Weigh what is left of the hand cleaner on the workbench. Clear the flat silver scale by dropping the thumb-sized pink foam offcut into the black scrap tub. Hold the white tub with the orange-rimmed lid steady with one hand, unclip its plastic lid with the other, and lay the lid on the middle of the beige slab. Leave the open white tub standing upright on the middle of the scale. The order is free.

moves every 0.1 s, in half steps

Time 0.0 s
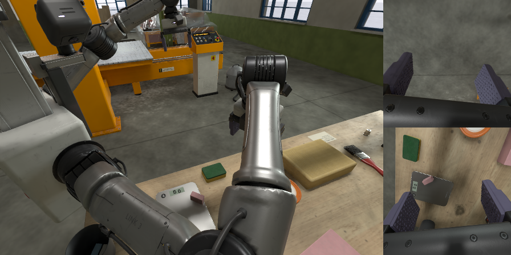C537 R538577340510599513573501431094e509565263 L485545452509599492401509490094e408534443

hold
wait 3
Re503502500 Le494492509
hold
R500502500e504502499 Le492488513
Re504504499 L500502500e491488514
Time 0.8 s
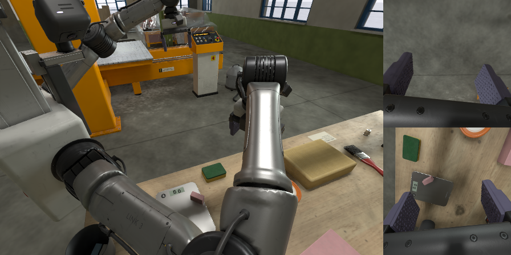C537 R539577340510599513573502431094e509565263 L485545452509599492401509490094e407533445

Re507504500 Le491484514
Re507506500 Le491486514
Re508506501 Le491484514
Re510508503 Le490482517
Re511514504 L500502500e490482517
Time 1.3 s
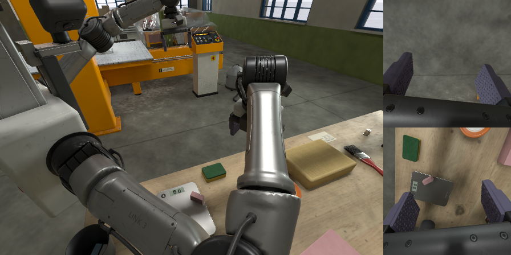C537 R538577339510599513573501431094e511567263 L485545452509599492401509490094e405528449

Re513520508 Le490480517
Re517530512 Le490478517
Re519540518 Le492476516
Re519548526 Le492478516
R500502503e513536520 Le493478518
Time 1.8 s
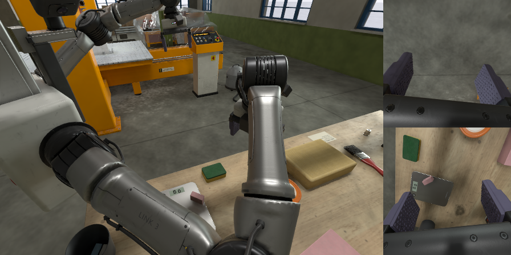C537 R539577340510599513573502432094e516576267 L485545452509599492401509490094e403522453

Re503510508 Le493476518
R500502500e497498500 Le493474518
R500502497e494500499 Le493474518
Re494500499 Le495472516
Re493498500 Le495472516
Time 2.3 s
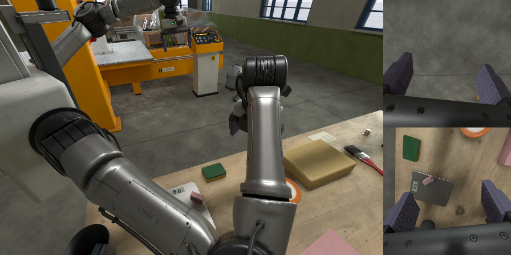C537 R539577340510599513573501432094e515577268 L485545452509599492401509490094e401516457

Re493498500 Le496472515
Re491498502 Le495474514
Re491500502 Le497476512
Re491498502 Le497476512
Re490496503 L500500500e497476512
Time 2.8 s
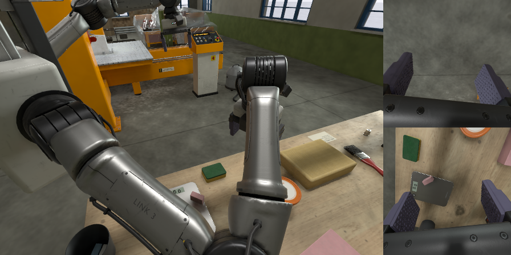C537 R539577340510599513573501432094e513577269 L485545452509599492401509490094e400509461

Re488496501 Le498474511
Re487494500 Le498476511
Re487492500 Le498476511
Re486490498 Le500476510
Re486488498 Le500476510
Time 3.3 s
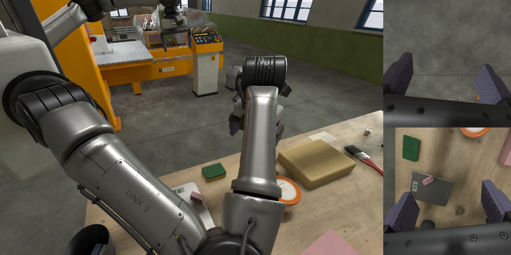C537 R539577340510599513573501432094e510575269 L485545452509599492401509490094e399502464

Re484488499 Le500476510
Re483486498 Le500474510
Re483484498 Le502474509
Re483482498 Le502476509
Re482482496 Le502476509
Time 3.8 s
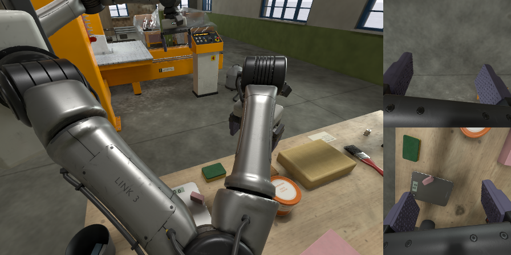C537 R539577340510599513573501432094e505571268 L485545452509599492401509490094e400496466

R500498500e482480496 Le503476508
Re482478496 Le502474506
Re484478495 Le502476506
Re485480496 Le502480506
Re486482498 Le504482505
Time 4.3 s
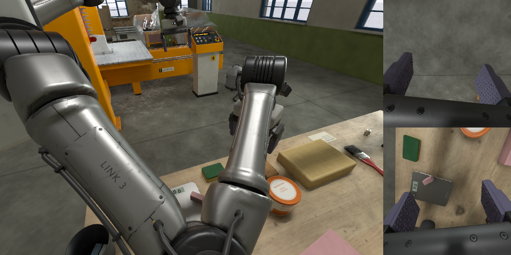C537 R539577340510599513573501432094e501566267 L485545452509599492401509490094e400490468

Re488482497 L500498500e502482503
Re488484497 Le502484503
Re490484497 Le502486503
Re490484497 Le502486503
R500498500e492486499 Le502488503
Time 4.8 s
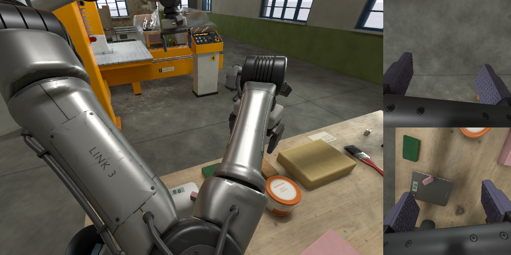C537 R539577340510599513573501432094e498561266 L485545452509599492401509490094e401486469

Re492488499 L500498500e502488503
Re493488498 Le501490502
Re494488499 Le501490502
hold
Re496492501 Le501494502
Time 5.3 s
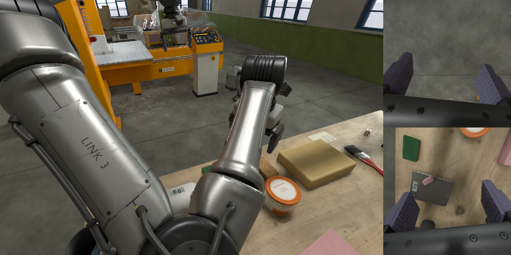C537 R539577340510599513573501432094e496558266 L485545452509599492401509490094e402483469

hold
hold
L500500500
Re499496498 Le500496500
hold
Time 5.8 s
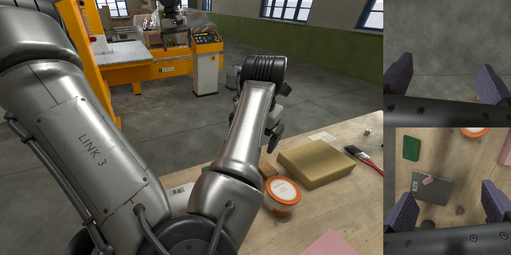C537 R539577340510599513573501432094e496558266 L485544452509599492401509490094e402483470

hold
hold
hold
R492506509502494493500e500488493 L488506514503508500500
R483516520503486488500e498480481 L474514529504516499500
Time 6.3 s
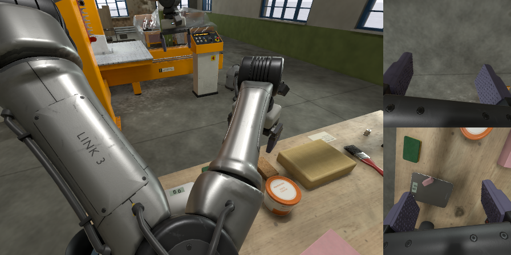C537 R538578341513598514575500434094e496557265 L484545454509599493401509494094e401482470

R474528529504480482500e492490483 L461522544508524497500
R472534536505476476500 L456526551511530494500
R470538537507474472500 L454530555512534493500
R472536536508474474500 L455532554514536492500
R475534534508474477500 L456532551516534491500
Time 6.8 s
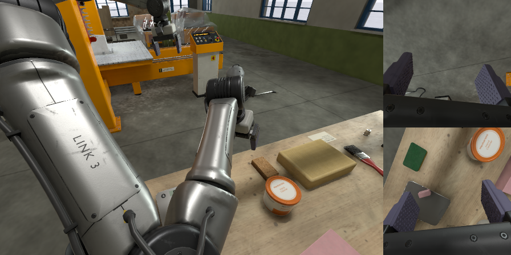C537 R530587350529593524586485451094e492558263 L472553467514599500404514524094e389486478

R477534532508474477500 L457532550514534489500e445508526
R476534531509472478500 L456534548514534489500
R477532530511470482500 L456534548514532489500
R478530531511468484500e468524497 L453536548514532489500
R480530533511468484500e470524500 L453536548516532488500
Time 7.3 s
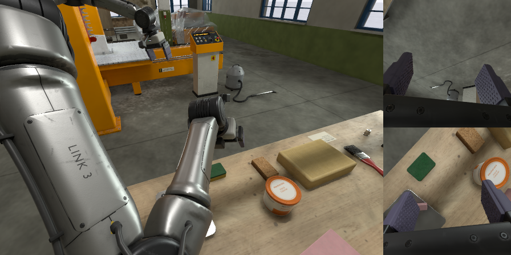C537 R525596358536584541593473474094e485563262 L460562480525596507418518554094e374490485

R478530534512468486500 L450536547516534488500
R478530531512466489500 L448540547514534489500
R478528531512466489500 L444542545516532491500e432522513
R480526533512466489500 L441540544517532490500e430518510
R478524531513466490500 L438540541517532490500e426524508
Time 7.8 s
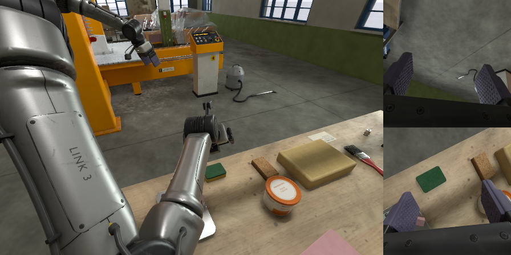C537 R519603367529575559593464500094e483564261 L446573492538592512440515578094e356495489

R478522531514466492500 L436544541517534490500e426528505
R474522529515466494500 L433546538517534490500e428528501
R474520529515466494500 L431546534517532490500e423536498
R471518524515468496500 L432546529518532491500e421544494
R470516520516470498500 L434544525518532491500
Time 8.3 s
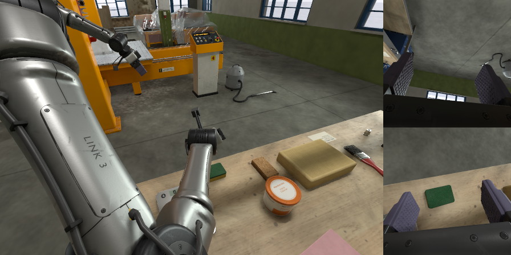C537 R512609374513564575588457522094e489560262 L428585501550586513468504595094e336504489

R469514516519474498500 L434544522520530490500
R470512510520476500500 L435546516520530490500
R468508501521480502500 L437546510521530492500e440532483
R474504495521486502500 L444544505521530492500e444532482
R472504489521492504500 L447544500521530492500e455526484
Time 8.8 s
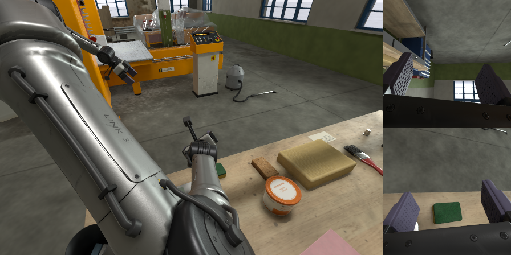C537 R504611375498549587583453528094e499551263 L412597504560579513495488599094e319512485

R475502484522496506500 L450542497523530490500e468518487
R476498478523500508500 L453542490524530492500
R475494476523502508500 L456542485524528492500
R470492480523506510500 L460540483525526494500
R470490483524510512500 L461538482526526495500
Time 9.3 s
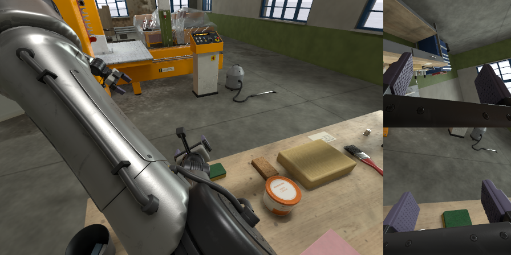C537 R497610370498530595587454516094e502545263 L400608501569571513519465592094e310519481

R466490485524514512500 L463534478526526498500
R467490490524518512500 L464532475527524500500
R467492492521522512500 L466530471530524503500
R468492494518524511500 L468528467531524504500
R468494497516528511500e426548475 L472522463531522504500
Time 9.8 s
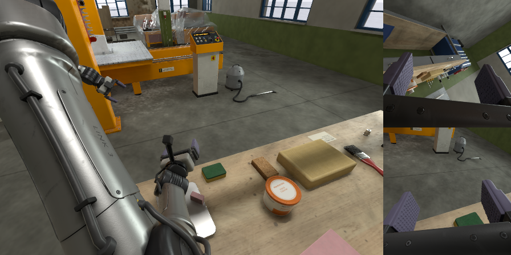C537 R489608367514511598592463491094e491552258 L391616493571569515539443573094e299529473

R467498500511530512500 L476518458531520504500
R464502502507530512500 L478514451532518506500
R466500508504528512500 L483508448533516508500
R467502512500528513500 L491502442536514508500
R466504515497526512500 L496496435536514508500
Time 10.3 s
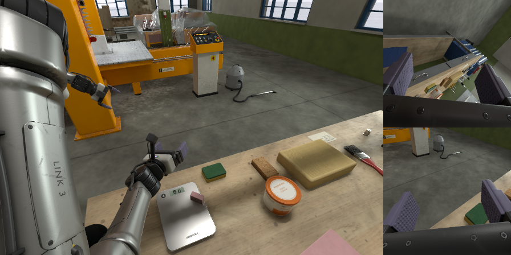C537 R480608369538511592590474465094e467566254 L387618479569567526553428545094e291536464

R466504521494524515500 L505492426535512506500
R468504527492522516500 L511488422535510506500
R470504533490520517500 L516486415536508508500
R472506536489518518500 L519484408536506511500
R474508542484516522500 L524486402534504512500
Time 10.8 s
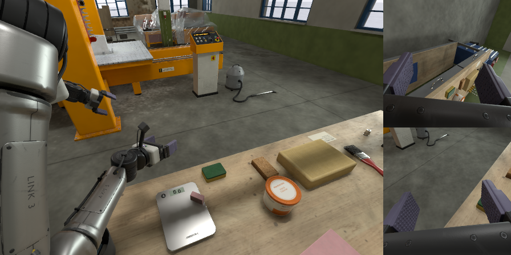C537 R471610377552525582585484451094e443578259 L390614457567562541562423516094e290545458

R475512546482514526500 L526488401534506512500
R474516549482510529500 L532494406535508514500e538584467
R474520549484508529500 L535498414532508513500e544586465
R481516544486506528500 L538504427528512511500e544576465
R483514538490504523500 L534506442523514508500e537558470
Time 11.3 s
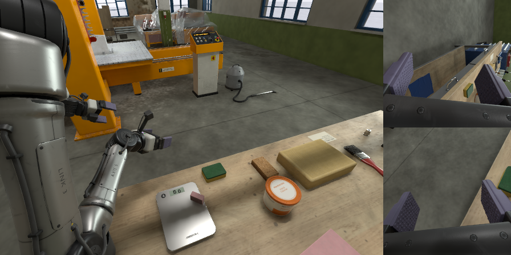C537 R465614389549550572583497445094e446588274 L399613435564556553570430489094e299566450

R491506522492502513500 L522504469514508505500
R496502508
hold
hold
L500500500
hold
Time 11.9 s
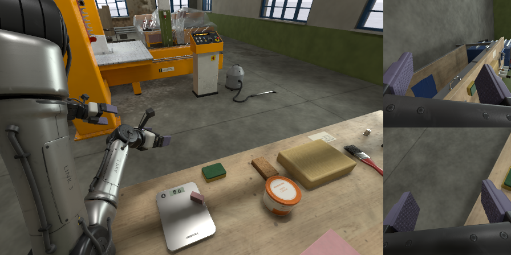C537 R464615391548553570583499444094e446590277 L401614432564554554571431485094e302570447

B500500499
B501499495
B503499490
B504498484
B505497479
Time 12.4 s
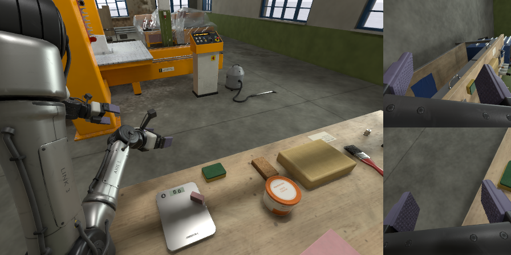C537 R467614389550553569581499441094e445590276 L405614432566554552570431482094e306570450

B507496473
B509495468
B511495463
B513494458
B515493453
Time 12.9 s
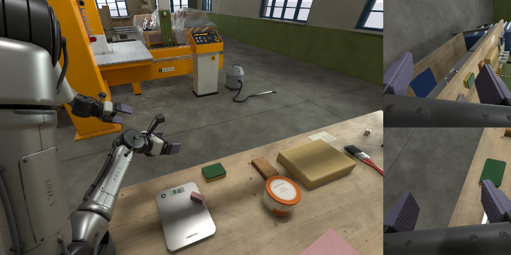C537 R477615380559553561573499431094e441590272 L421614431572554542567431473094e324570461

B517493448
B520493444
B523493440
B526494436
B529494432
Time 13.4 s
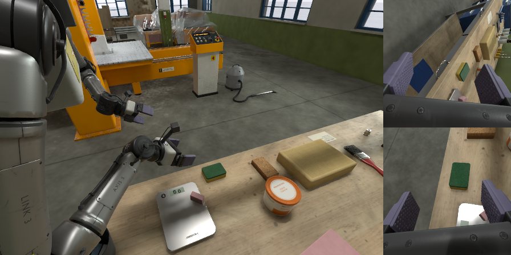C537 R493614366570553547556499417094e434589267 L449614428580554526560431459094e359570478

B531494429
B534496426
B537498423
B540500420
B542503418
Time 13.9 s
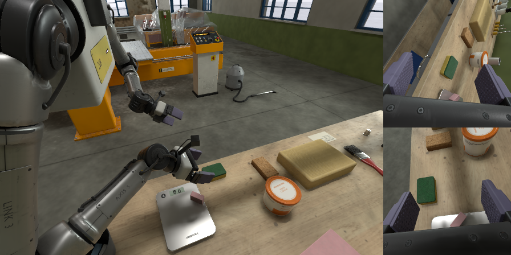C537 R510614348581553526531499405094e426589269 L485614419584554502546431444094e411570492

B543505416
B545508414
B545511413
B546514411
B545517411
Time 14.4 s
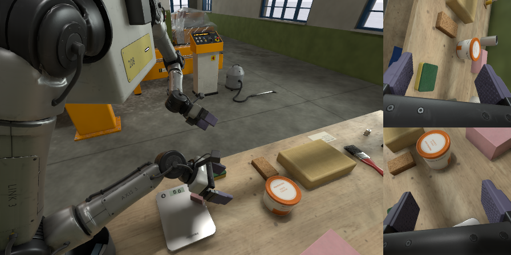C537 R523614330585553499499499400094e419589281 L523614406580554476526431433094e475570497

B544521411
B543524412
B541526412
R502500499 L502500499 B538528412
B535529414
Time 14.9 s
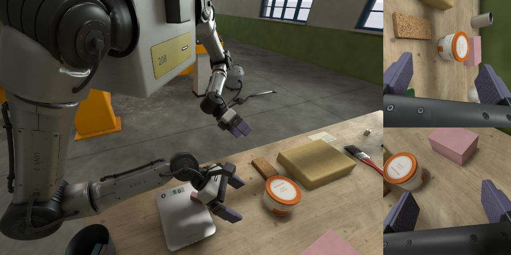C537 R530615317580553472467499406094e415589303 L553614389568554451503431428094e537570489

B533530415
B529531417
B525531419
L497500502500502500500 B522531421
B519530424
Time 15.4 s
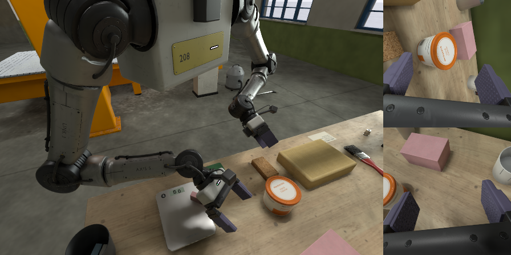C537 R528615309568553449441499419094e415589330 L572614371550554433481431430094e588570471

L500500500 B516529427
B513527431
B510525435
B508523439
B507521443
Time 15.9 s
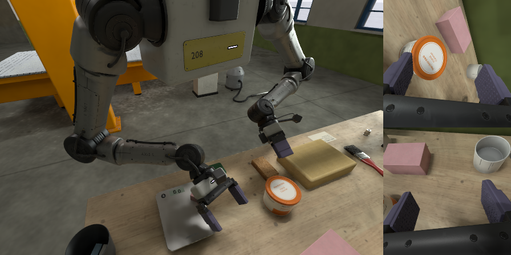C537 R522615308554553435423499436094e417589355 L579614357533554423465431437094e620570450

B505519446
B503517451
B503514456
B502512461
B501510466
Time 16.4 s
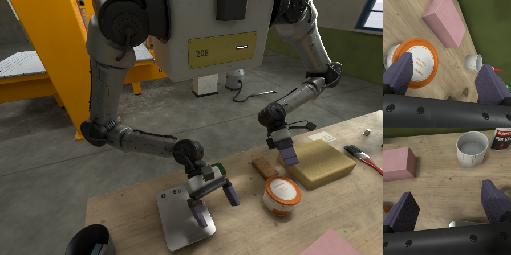C537 R515614309542553426413499450094e420590374 L580614348519554418455431444094e636570431

B501509472
B500507477
B500505482
B500503487
B500502493
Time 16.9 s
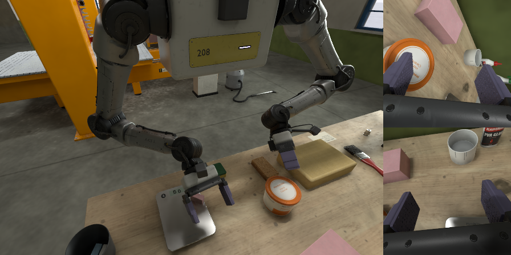C537 R511614310537553424410499456094e422590383 L579614345513554417451431447094e642570423

hold
hold
hold
hold
R495512516501492502460
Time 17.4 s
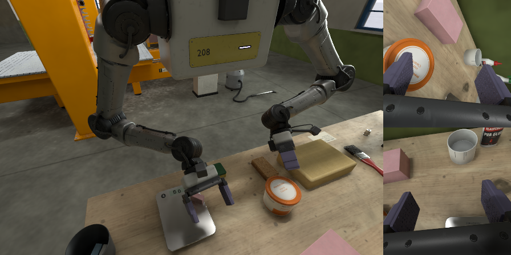C537 R511615310537553424410499456094e422590383 L579614345513554417451431447094e642570422

R488524534501484502460
R481536552504476502460
R478544561504470502460
R476550568504466502500
R474552572505466504500
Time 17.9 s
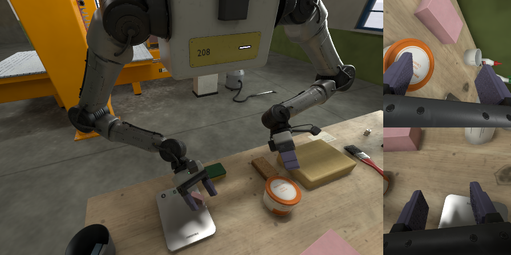C537 R506625325553556437424499435059e409581383 L579614345513554417451431447094e642570422

R474552572505464504500
R476550571502464503500
R474550569502466503500
R476548568505468504500
R481538554505474504500
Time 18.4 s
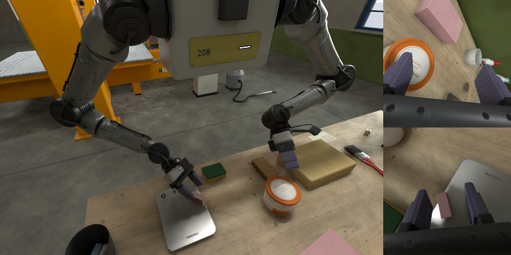C537 R499638344568560458447500415051e398573380 L579614345513554417451431447094e642570422

R485526536504482502500
R494514519
R498504507500496500500
R500500500
hold
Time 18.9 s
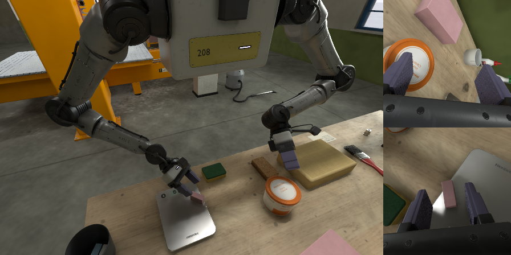C537 R498641347570561462453500412051e397572379 L579614345513554417451431447094e642570422

R502502499
R509514496500498500500
R514528492500496500500
R519536488500496500500
R520538490500494500500
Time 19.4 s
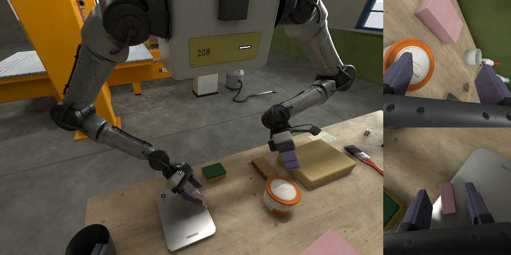C537 R501647346571561464455500411051e400575378 L579614345513554417451431447094e642570422

R518536491500494500500
R513530490500496500500
R509518496
hold
hold
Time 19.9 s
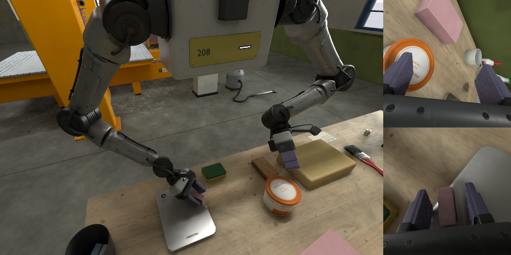C537 R504652344572561466457500410051e404579376 L579614345513554417451431447094e642570422

R499498498500500500460
R499500498500500500460
R500500500500500500460
hold
R500500500500500500460
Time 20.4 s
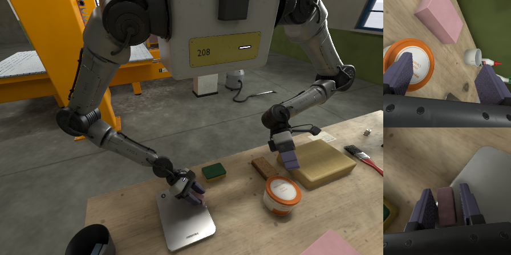C537 R504652344572561466457500410033e404579375 L579614345513554417451431447094e642570422

R500500500500500500463
hold
hold
hold
hold
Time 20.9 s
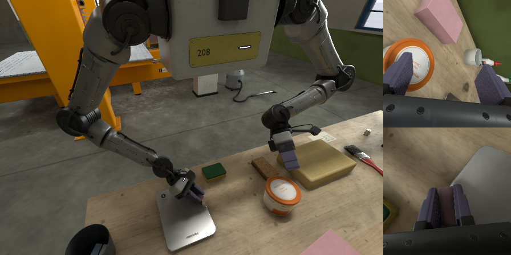C537 R504652344572561466457500410021e404579375 L579614345513554417451431447094e642570422

hold
hold
R498478501e488490491
R497452500e476480481
R491428494500502500500e464470475
R482414489500506500500e457462480
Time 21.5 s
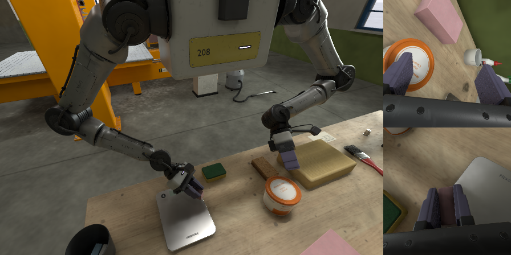C537 R502641343571561465456500410021e400575372 L579614345513554417451431447094e642570422

R460416477500514500500
R438430464499522498500
R420458453497530500500
R410480447497534500500
R405496444499536498500
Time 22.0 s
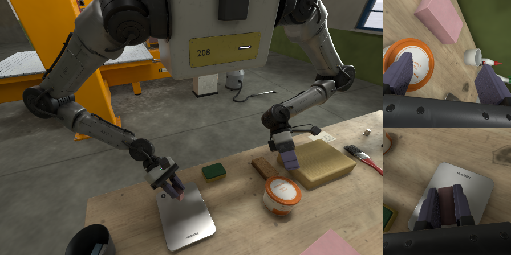C537 R484628332562560449437500422021e388562376 L579614345513554417451431447094e642570422

R402502443499538498500
R402504443498538501500e494474562
R402504446498538501500e500480557
R402504446498538501500e503486548
R401506444497536500500
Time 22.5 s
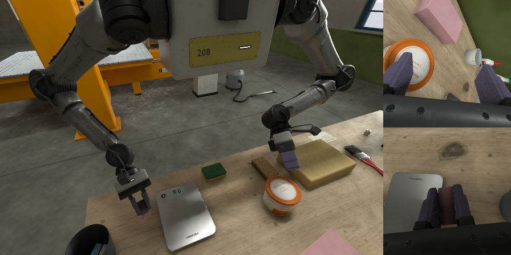C537 R459628318542559431415499447021e386555389 L579614345513554417451431447094e642570422

R401504444497536500500
R399504446500538500500
R400504447500538500500
R400504447498536501500
R406504451498534501500
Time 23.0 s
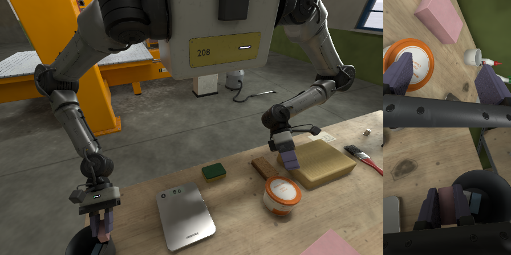C537 R434629304519558421403499477021e386554393 L579614345513554417451431447094e642570422

R414506455499532498500
R440518467499524498500
R468528484500512500500
R489522496
R497508500500502500500
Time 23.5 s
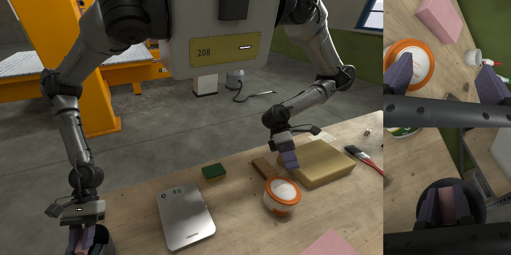C537 R423633297508558419400500491021e389557393 L579614345513554417451431447094e642570422

hold
hold
R500502500500500500515
hold
R500500500
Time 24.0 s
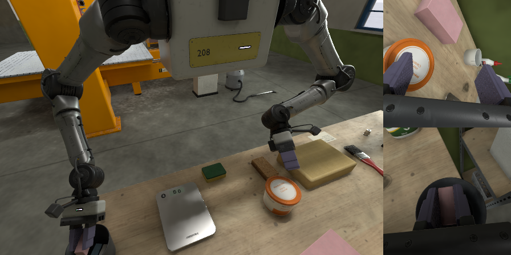C537 R423633298507558419400500491021e389558393 L579614345513554417451431447094e642570422

hold
hold
hold
R501496502500500500540 L500500500500500500460
R505476504500498500540 L498502504497498502460
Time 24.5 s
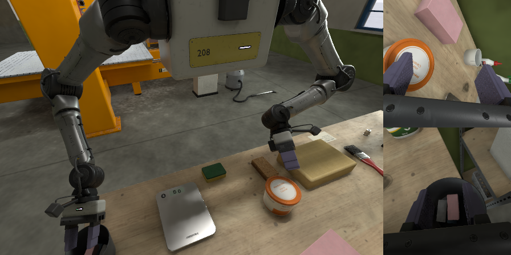C537 R423632298507558419400500491049e389557393 L579614345513554417451431447093e642570422

R518458507500494500540 L496504508495496504460
R548464521500482500540 L492508513493496508460
R585484536500470500500 L494510515492494509460
R606498548500464500500e506506505 L496512521490492510460
R609504548498462501500e508514501 L491512522487490512464
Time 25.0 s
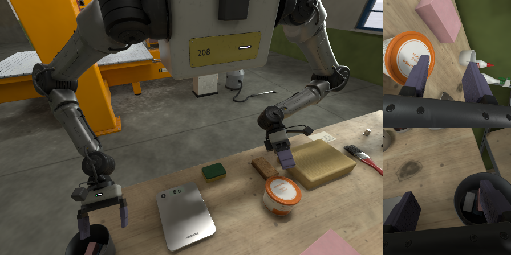C537 R441627306525558422405500469094e386553393 L577616349514548414460423450047e640571426

R609506548499462498500 L490512523487490512500
R609506548499460498500 L490514523487492512500
R607506550499460498500 L491514522487492512500
R607506550500462500500 L490514523487490512500
R608506551500462500500 L490512523487490512500
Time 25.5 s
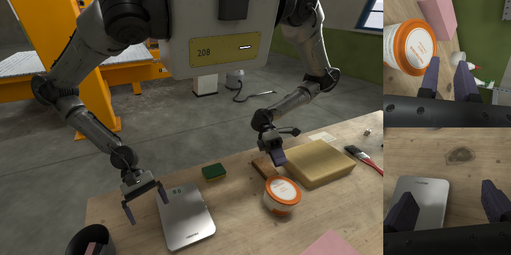C537 R470628319550557435421499439094e387558387 L574620355517539410473414457025e635574432

R607506550500460500500 L491512522487490512500
R608508551500460497500 L492514523487492512500
R607506550500460497500 L491514524486492511500
R607506552500462500500 L491514524487490512500
R607506552500462500500 L491514522487490512500
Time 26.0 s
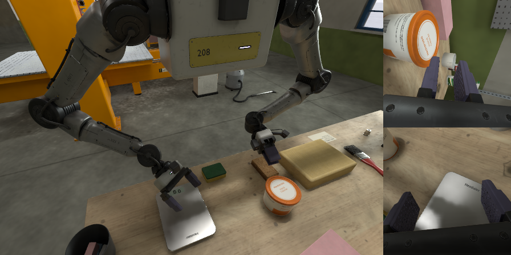C537 R497630333569557455446499416094e392568371 L572623361521530407487407467025e630576436

R607508552502460499500e547548432 L491514522487492512500
R606508551500460500500 L492514523487492512500
R606508551500462500500 L491514524487490512500
R606512548500464500500 L491514522488490511500
R605522536500468500500 L492520519488492511500
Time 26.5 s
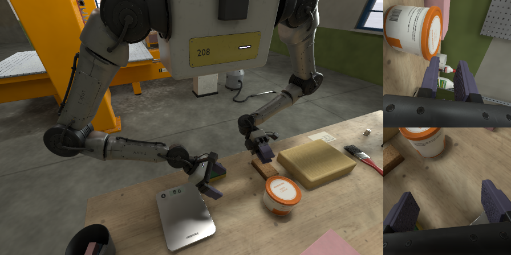C537 R525633346580556481477499403094e408581354 L570627367526521406499402478025e625579439

R605536524500476500500 L493528518490492510500
R600550510502486499500 L497534512493494508500e481516494
R596558498502492499500 L499534506495496504500
R586558491 L502534499
R576550488 L500534497498500501500
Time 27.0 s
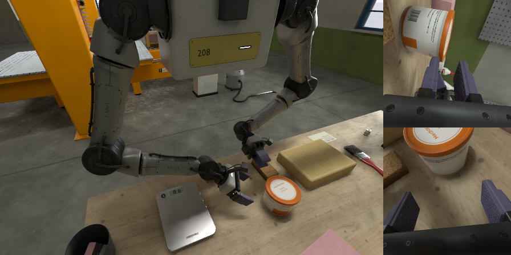C537 R550646347582556488486500401094e433593346 L569636369529517406505401484025e620583438

R560538493 L499528498
R544524492 L500520500
R524512495 L500512497
R509504498
hold
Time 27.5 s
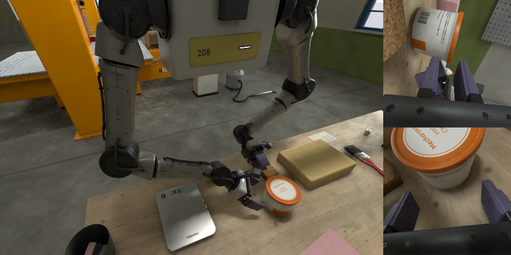C537 R558651346582556489486500401094e444596346 L569639368528517406505401484025e618584437

hold
R515512496 L504500489
R531522494e534508512 L509500478
R541522494 L513500470
R538518497 L513500470
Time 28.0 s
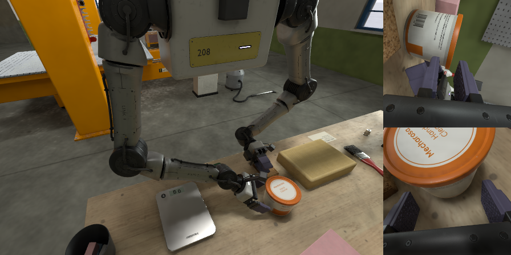C537 R564655345582556489486500401094e450597347 L571640364528517406505401484025e618584435

R529512496 L510500470503498500500
R524506495 L511500472
R522504496 L509500476
R520502497501502502494 L507500482
R513500500 L505500486
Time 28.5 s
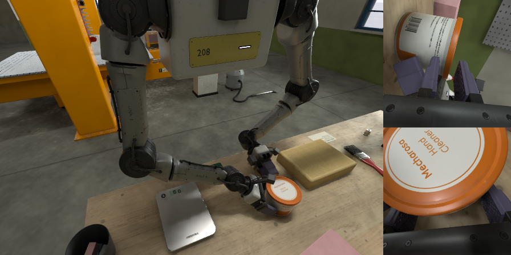C537 R570656344582556488486500401094e457598347 L573640357529518406505402483025e619585433

R507500500500500500500 L502500489
L503500490
L504500492
L504500495
hold
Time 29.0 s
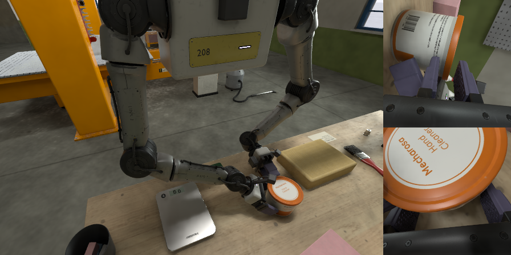C537 R570656344582556488486500401092e458598347 L574640355529518406505402483025e620585432

L500500500500500500475
hold
hold
hold
hold
hold
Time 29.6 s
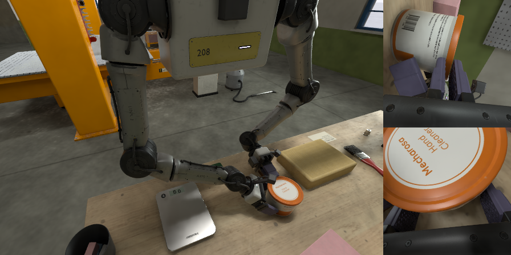C537 R570656344582556488486500401092e458598347 L574640355529518406505402483009e620585432

hold
L501498504
L499494508
R504500499 L497492512
L494490512
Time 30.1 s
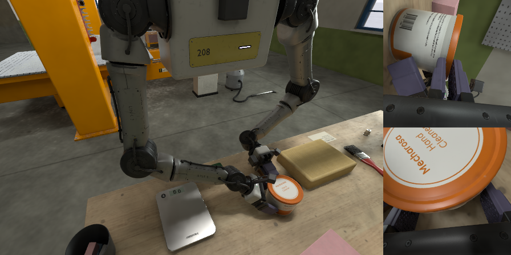C537 R570656345582556489487500401091e458598347 L574638356530518406505402483009e620585432

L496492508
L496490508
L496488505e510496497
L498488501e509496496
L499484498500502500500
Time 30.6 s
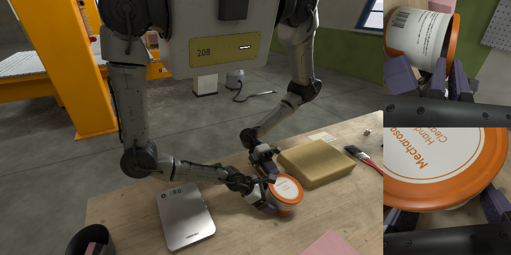C537 R570656345582556489487500401091e458598346 L574636356530518406505402482009e621584432

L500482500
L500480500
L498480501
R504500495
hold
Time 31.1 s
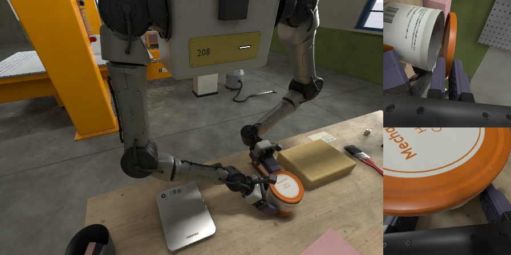C537 R571656344582556489486500401091e458598347 L574632356529518406505402483010e623583433

hold
hold
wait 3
L502510499500500500515
L503522498
L503528498
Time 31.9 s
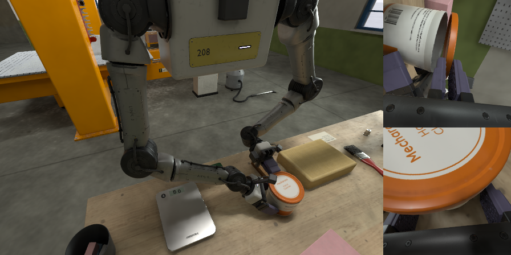C537 R571656344582556489486500401091e458598347 L574634356529518406505402483009e622583432

L503526498
L503522498500500500500
L503520498
hold
L499504498
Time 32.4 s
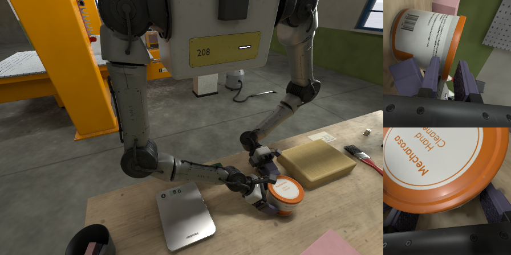C537 R571656344582556489486500401091e458598347 L574639356529517406505402483025e620585431

hold
hold
L504500499
L504500499498500501475
hold
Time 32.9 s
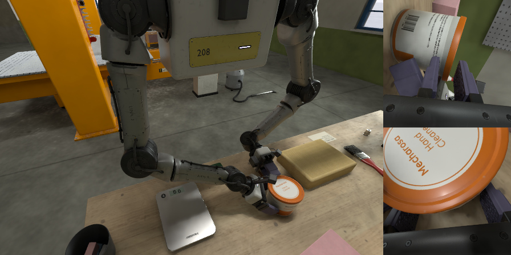C537 R571656344582556489486500401091e458598347 L575639356529517406505402483025e620585431

hold
hold
hold
hold
L502500499
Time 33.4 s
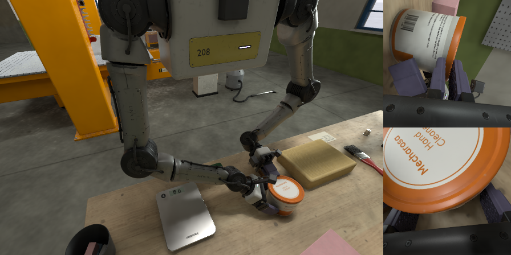C537 R571656344582556489486500401091e458598347 L575639356529517406505401484010e620585431

L500496500
L501492502
L500488503
L500482503
L500478503
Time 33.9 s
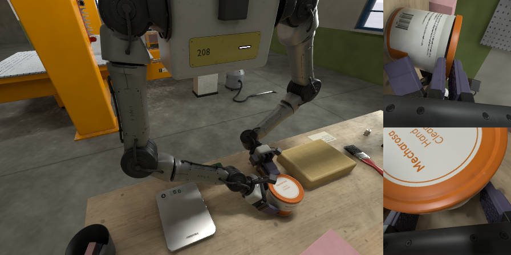C537 R571656344582556489486500401091e458598347 L574637356529517406505401484009e621584432

L501474502
L500474500
L500476497
L500486500
hold
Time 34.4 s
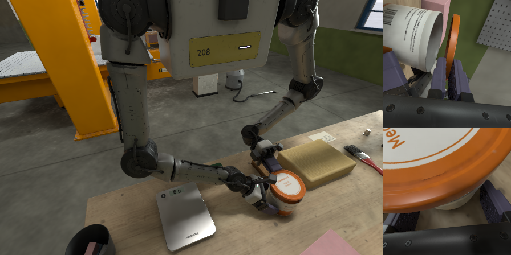C537 R571656344582556489486500401091e458598347 L574631356529517406505402484009e623582434

hold
L500500497
hold
hold
hold
L500498497
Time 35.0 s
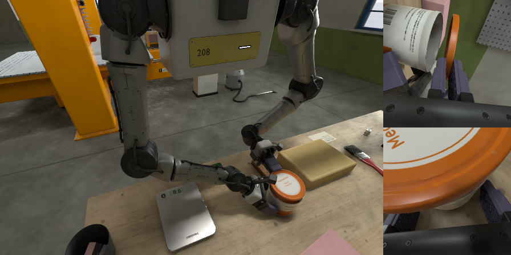C537 R571656344582556489486500401091e458598347 L574631356529517406505401484009e623582434

hold
L502500499
hold
hold
R502500499498502501514 L518494514
R499498498 L540490530e537470512
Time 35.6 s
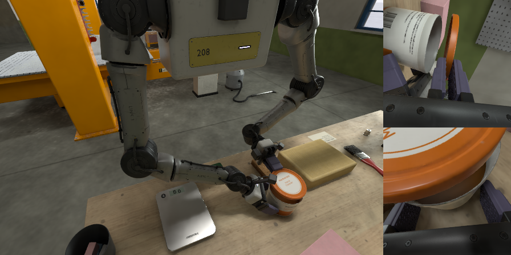C537 R571656344582556488486500401091e459598347 L577630358529517406506402484009e624581434

R486490501500500500500 L562486549e553454520
R472480503 L576488558
R468466504 L582492566500498500500
R472454506 L584496569
R484432502 L586498568499498498500
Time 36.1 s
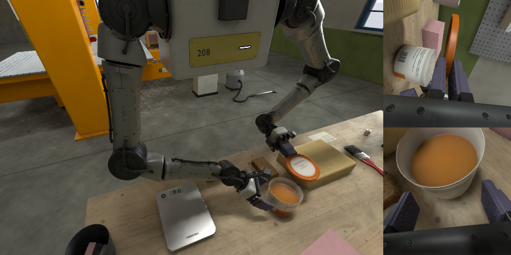C537 R564648345582556488486500401094e451596344 L597628374529517406506402484009e638567441

R494416502500500500460e475488474 L586500568499496498500
R511412512498496501460 L585500566502496499500
R530420523494490502460 L584500569502496499500
R552448536491484504460 L588500567
R565476544489480506460 L585504566500498500500
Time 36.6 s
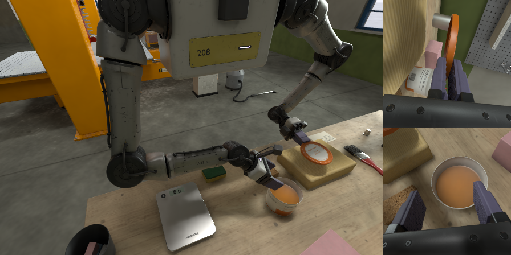C537 R571630351581558492494495400068e453594336 L620628392532517407505401484009e647552446

R557492540490482507460e576490465 L576520561500496500500e513480500
R540496527494486505468e559488468 L562538549
R518500511 L534552525
L510556510
L498546501
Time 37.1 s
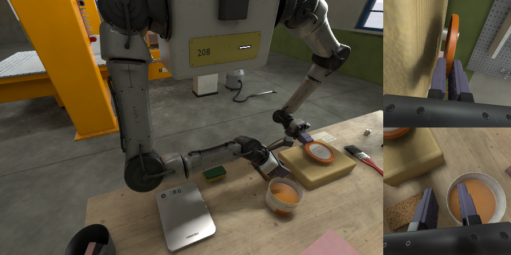C537 R579629356580560497503491400032e465593331 L630639401533517407505401484009e646554446

L498530497
hold
L500504500
hold
hold
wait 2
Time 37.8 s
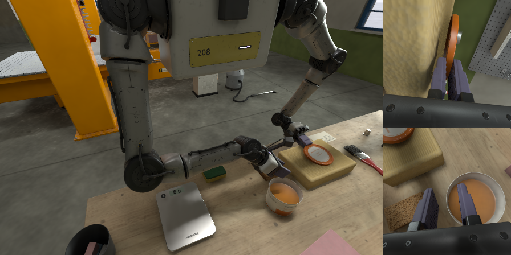C537 R579629355580560497503491400032e465593331 L630642401533517407505401484009e643557446

L500500500503500500515
L500500500503500500507
hold
L500502500
hold
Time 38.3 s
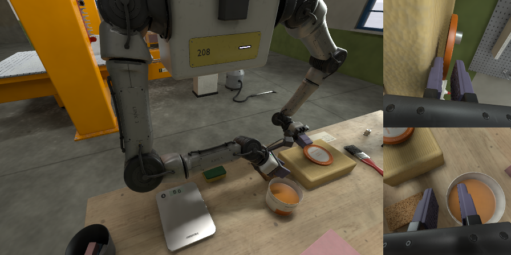C537 R579629355580560497503491400032e465593331 L630642401533518407505402483016e644557446

hold
L500500503504500502500
L496500511511498504500
L494492515518502504516
L494478515523508498500
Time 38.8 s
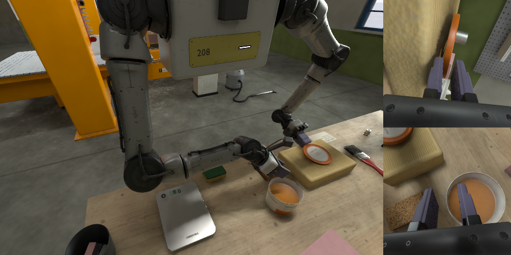C537 R579629355580560497503491400032e465593331 L629641403532527409507404474016e645554446

L497462510522514489500
L496452505520520483500
L493452498516526478500
L493456490513528478500
L489466478506528478500
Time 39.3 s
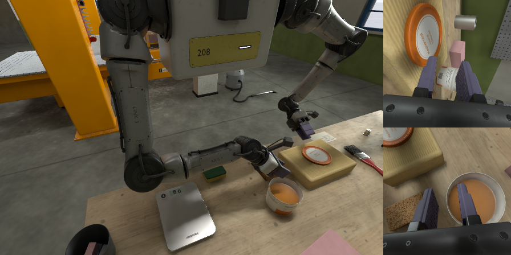C537 R579629355580560497503491400032e465593331 L628629403519537409484410460032e654539445

L480480467500528477500
L474492459496530478500
L471496454496530481500
L472498453496530481500
L472498453494530479500
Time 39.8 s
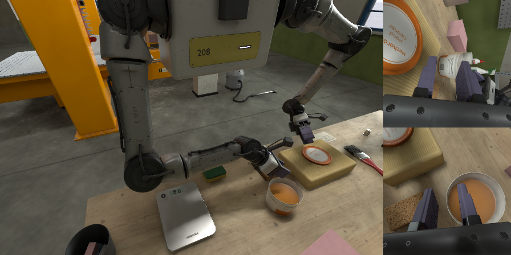C537 R579629355580560497503491400032e465593331 L621627391501532405457415471032e655538443

L472500456496530478500
L472500456496530478500
L472500456494530479500
L472500456494532479500
L472500456496530481500
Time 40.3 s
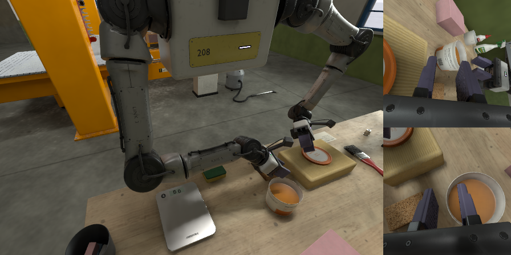C537 R579629355580560497503491400032e465593331 L614627380480530407435425490032e656540440

L472500456496530481500
L472500456494530479500
L472500456496530478500
L473500458497530480500
L473500458496530481500
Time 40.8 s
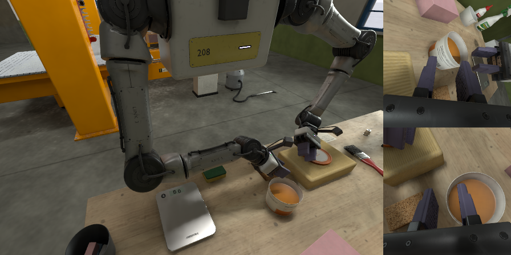C537 R579629355580560497502491400032e465593331 L606627368461532413422438512032e656542436

L473500458494530479500
L470502457496530478500
L472502456496530478500
L473502458496530481500
L473500458496532481500
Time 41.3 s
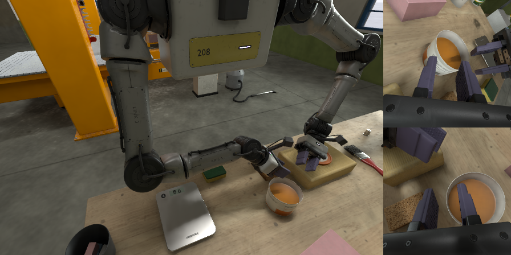C537 R579629355580560497502491400032e465593331 L599628357445537425419454537032e657545429

L472502459494532479500
L473502458494530479500
L474502459496530478500
L476502458496530478500e510498433
L476502458496530481500e511492422
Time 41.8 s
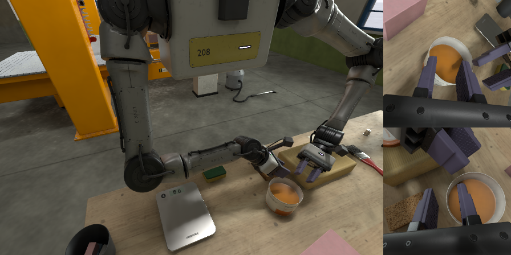C537 R579629356580560497502491400032e465593331 L592628346434546440426472561032e659547416

L473502458496530481500e509488416
L474502459496530478500e506484411
L474502459496530478500e500482407
R500500500 L477502460496528481500e496478405
L479502466497526482500e494476412
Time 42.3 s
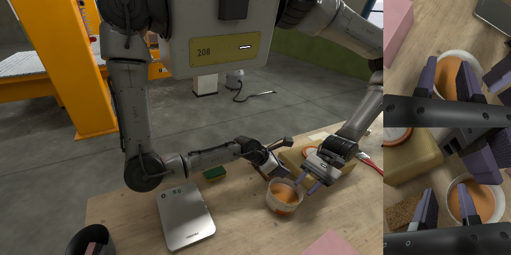C537 R579629355580560497502491400032e465593331 L585629335430556456441488580032e659543393

L485502474496520485500e493480430
L490500483498512491500
hold
hold
L501502502500500500500
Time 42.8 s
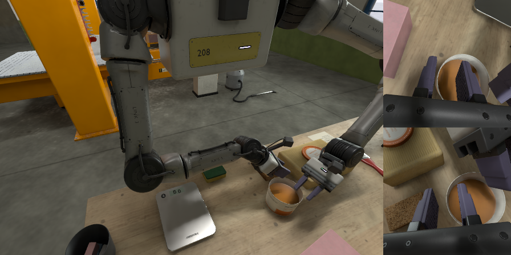C537 R579629356580560497503491400032e465593331 L584629332430560461446492584032e658540383

hold
R506508498500500500503 L498508497500502500503
R516524498500498500500 L494524492
R522534499 L492536489
R519538498500498500497 L494540492502502499500
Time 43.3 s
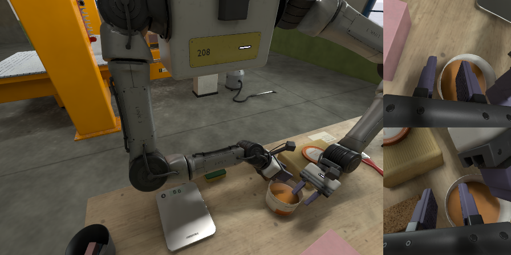C537 R582634355580560497503491400035e468593332 L583635330429560462447492585034e656543380

R510538500 L496536495502502499503
R504536499 L500532497500500500495
R501526502 L500524500
L501512502
hold
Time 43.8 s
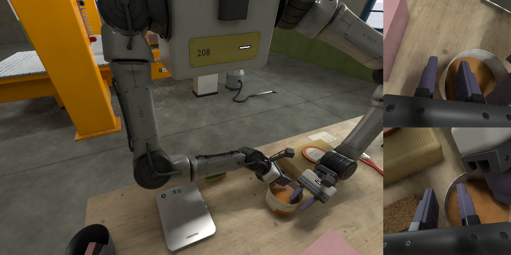C537 R583640355580560498504491400030e470594334 L582641330429560462448491585030e653547378

hold
R498500501500500500470 L498500501500500500470
hold
hold
hold
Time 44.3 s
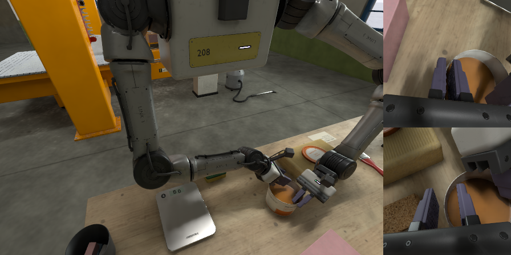C537 R583640355580560498504491400029e470594334 L582641330429560462448492585008e653547378

L502500499
hold
hold
hold
hold
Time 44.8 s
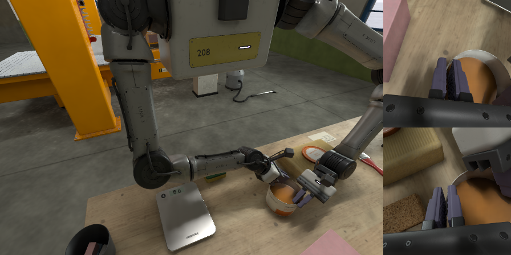C537 R583641356580560498504492400007e470594334 L582641330430560461447493585008e653548379

R502500496
hold
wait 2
R500478497496500501500 L500478500
R498454497 L497454500
R487438492 L486440498503502500500
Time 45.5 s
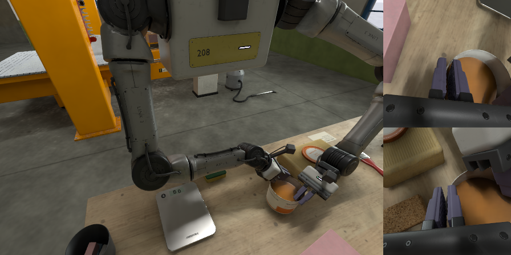C537 R582635356580560498503492400007e469593332 L582635330430560462447493585008e655545379

R470442490497502500500e465494484 L466442495e509468486
R442456489497506500500 L435456494503506500500e493494478
R418476487497508500500 L411476492501508502500
R405490484497508500500 L399490488502508503500
R405494484497508500500 L396496488502508503500
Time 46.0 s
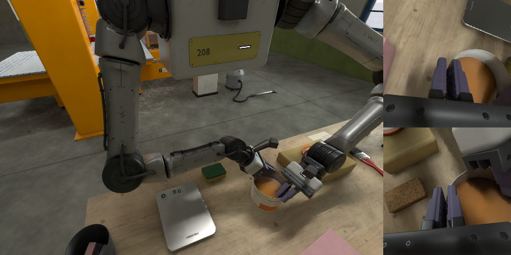C537 R564627353579561494498492400007e453592330 L562627327428560465452493587007e652548376

R407494482497508500500 L399494488504510502500e454554469
R406496485499508498500 L397496490503510500500e449556468
R404498485497508500500 L396496491501510502500e444550462
R405496484497510500500 L396496491502510503500e439544456
R407496482497508500500 L397496490504508502500e435540454
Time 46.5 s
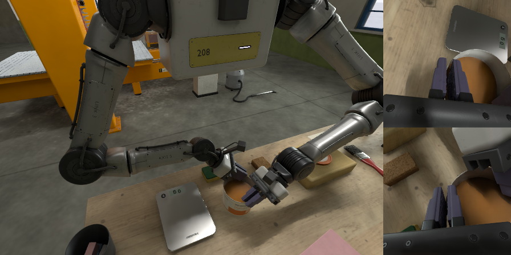C537 R539627349579561488490492401007e428586333 L535627324426560471459493591007e638563369

R405496484497508500500 L397496490504508502500
R404496482497508500500 L396496488502510503500
R404496482497510500500 L397494490501510502500
R405496484497510500500 L397496490503510500500e420522450
R404496485497510500500 L396496491504508502500e416514448
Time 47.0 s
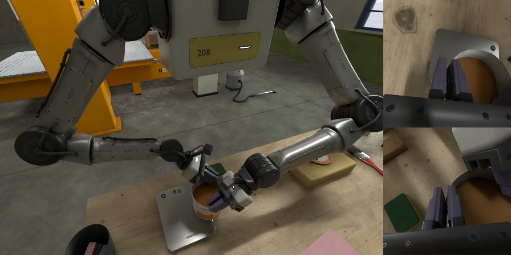C537 R514626346578560482483492402006e404573339 L508627320424560477466493594007e619572357

R404498482496508501500 L397496490504508502500
R410500483496508501500 L402498489503508500500
R433516488498506501500 L425514494503506500500
R458532491498504501500 L456528498503504500500
R485538494 L483536500
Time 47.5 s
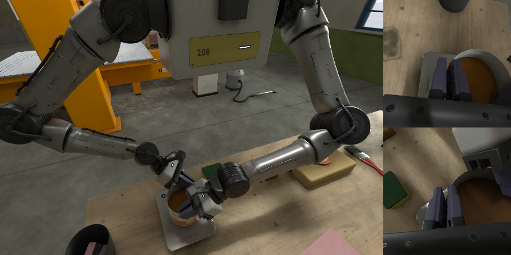C537 R496631343578559478479492403006e391561346 L489631318422560481471493595007e600575349

R496534498497502502500 L494532502
R500524497 L498522501
R500518497 L498516501
hold
hold
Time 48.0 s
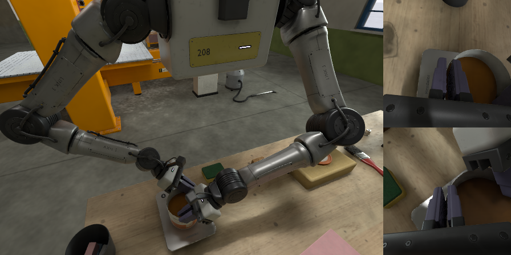C537 R496636343577560478478492403006e392564349 L489636318422560481471493596007e597576349

R499500496 L498498501
hold
hold
R500502497 L498500501
R500508497497502502520 L498506501503500500519
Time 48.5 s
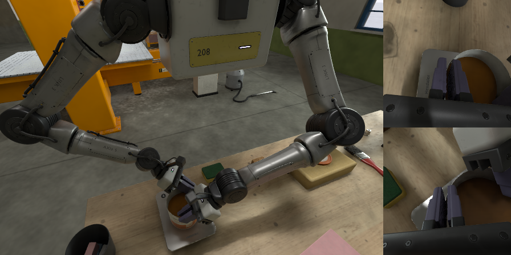C537 R496636343577559478478492403006e392564349 L489636318422560481471493596007e597576349

hold
hold
hold
hold
R500500500
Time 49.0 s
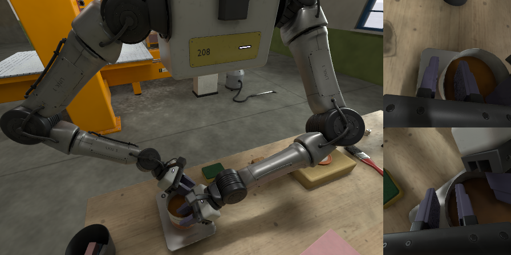C537 R496637342577560477478491403026e392565349 L489637318422560482471492595026e596576349

R500496500 L500496500
R500482500 L500480500e507492492
R498462501500500500540 L503462500500500500540
R485442504500500500540 L514442502500500500540
R470432507500500500540 L529432508500500500540
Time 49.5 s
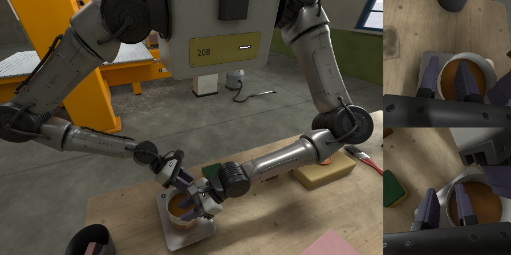C537 R494627343576560477478491403026e390560347 L491627319422560482471492595030e600574348

R451440512500500500540 L548440514500500500540
R441452514500500500540e455428514 L559454518500500500540
R445466514500500500540 L553468518500500500540
R460478510500500500540 L537476512500500500540
R480490503502500499540 L518488504500500500533
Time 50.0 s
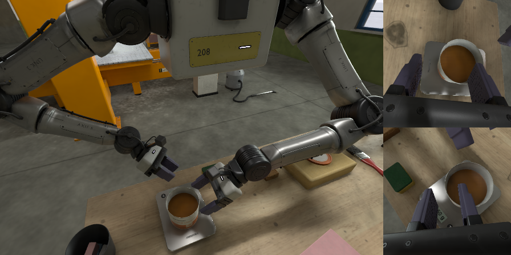C537 R482617346576560477478491403038e380544348 L503617322422560481471492595075e615570352

R494496502500500500540 L506496501
R500500500500500500540
R500500500500500500540
R500500500500500500534
hold
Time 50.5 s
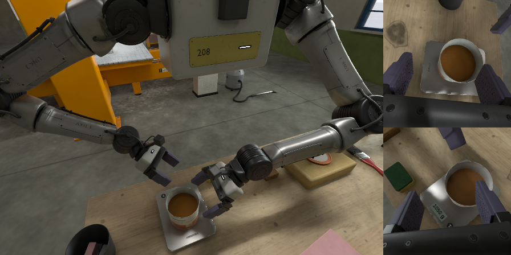C537 R481617346576560477478491403083e380543348 L503617322422560481471492595094e615570352

hold
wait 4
L501500502
hold
hold
hold
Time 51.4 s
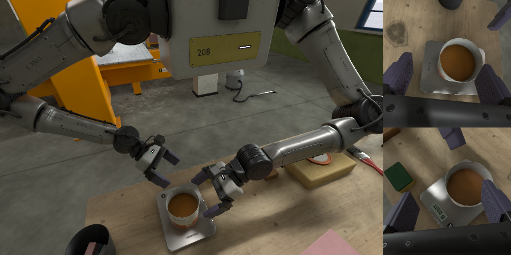C537 R481617346576560477478491403094e380543348 L503617323422560481471492595094e616570352

hold
hold
hold
hold
hold
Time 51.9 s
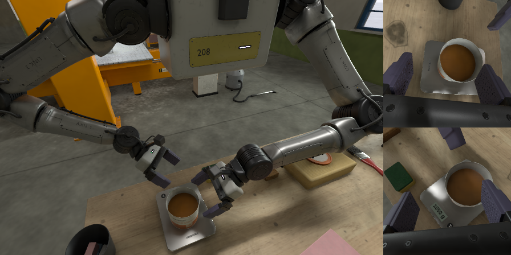C537 R481617346576560477478491403094e380543348 L503617323422560481471492595094e616570352

done
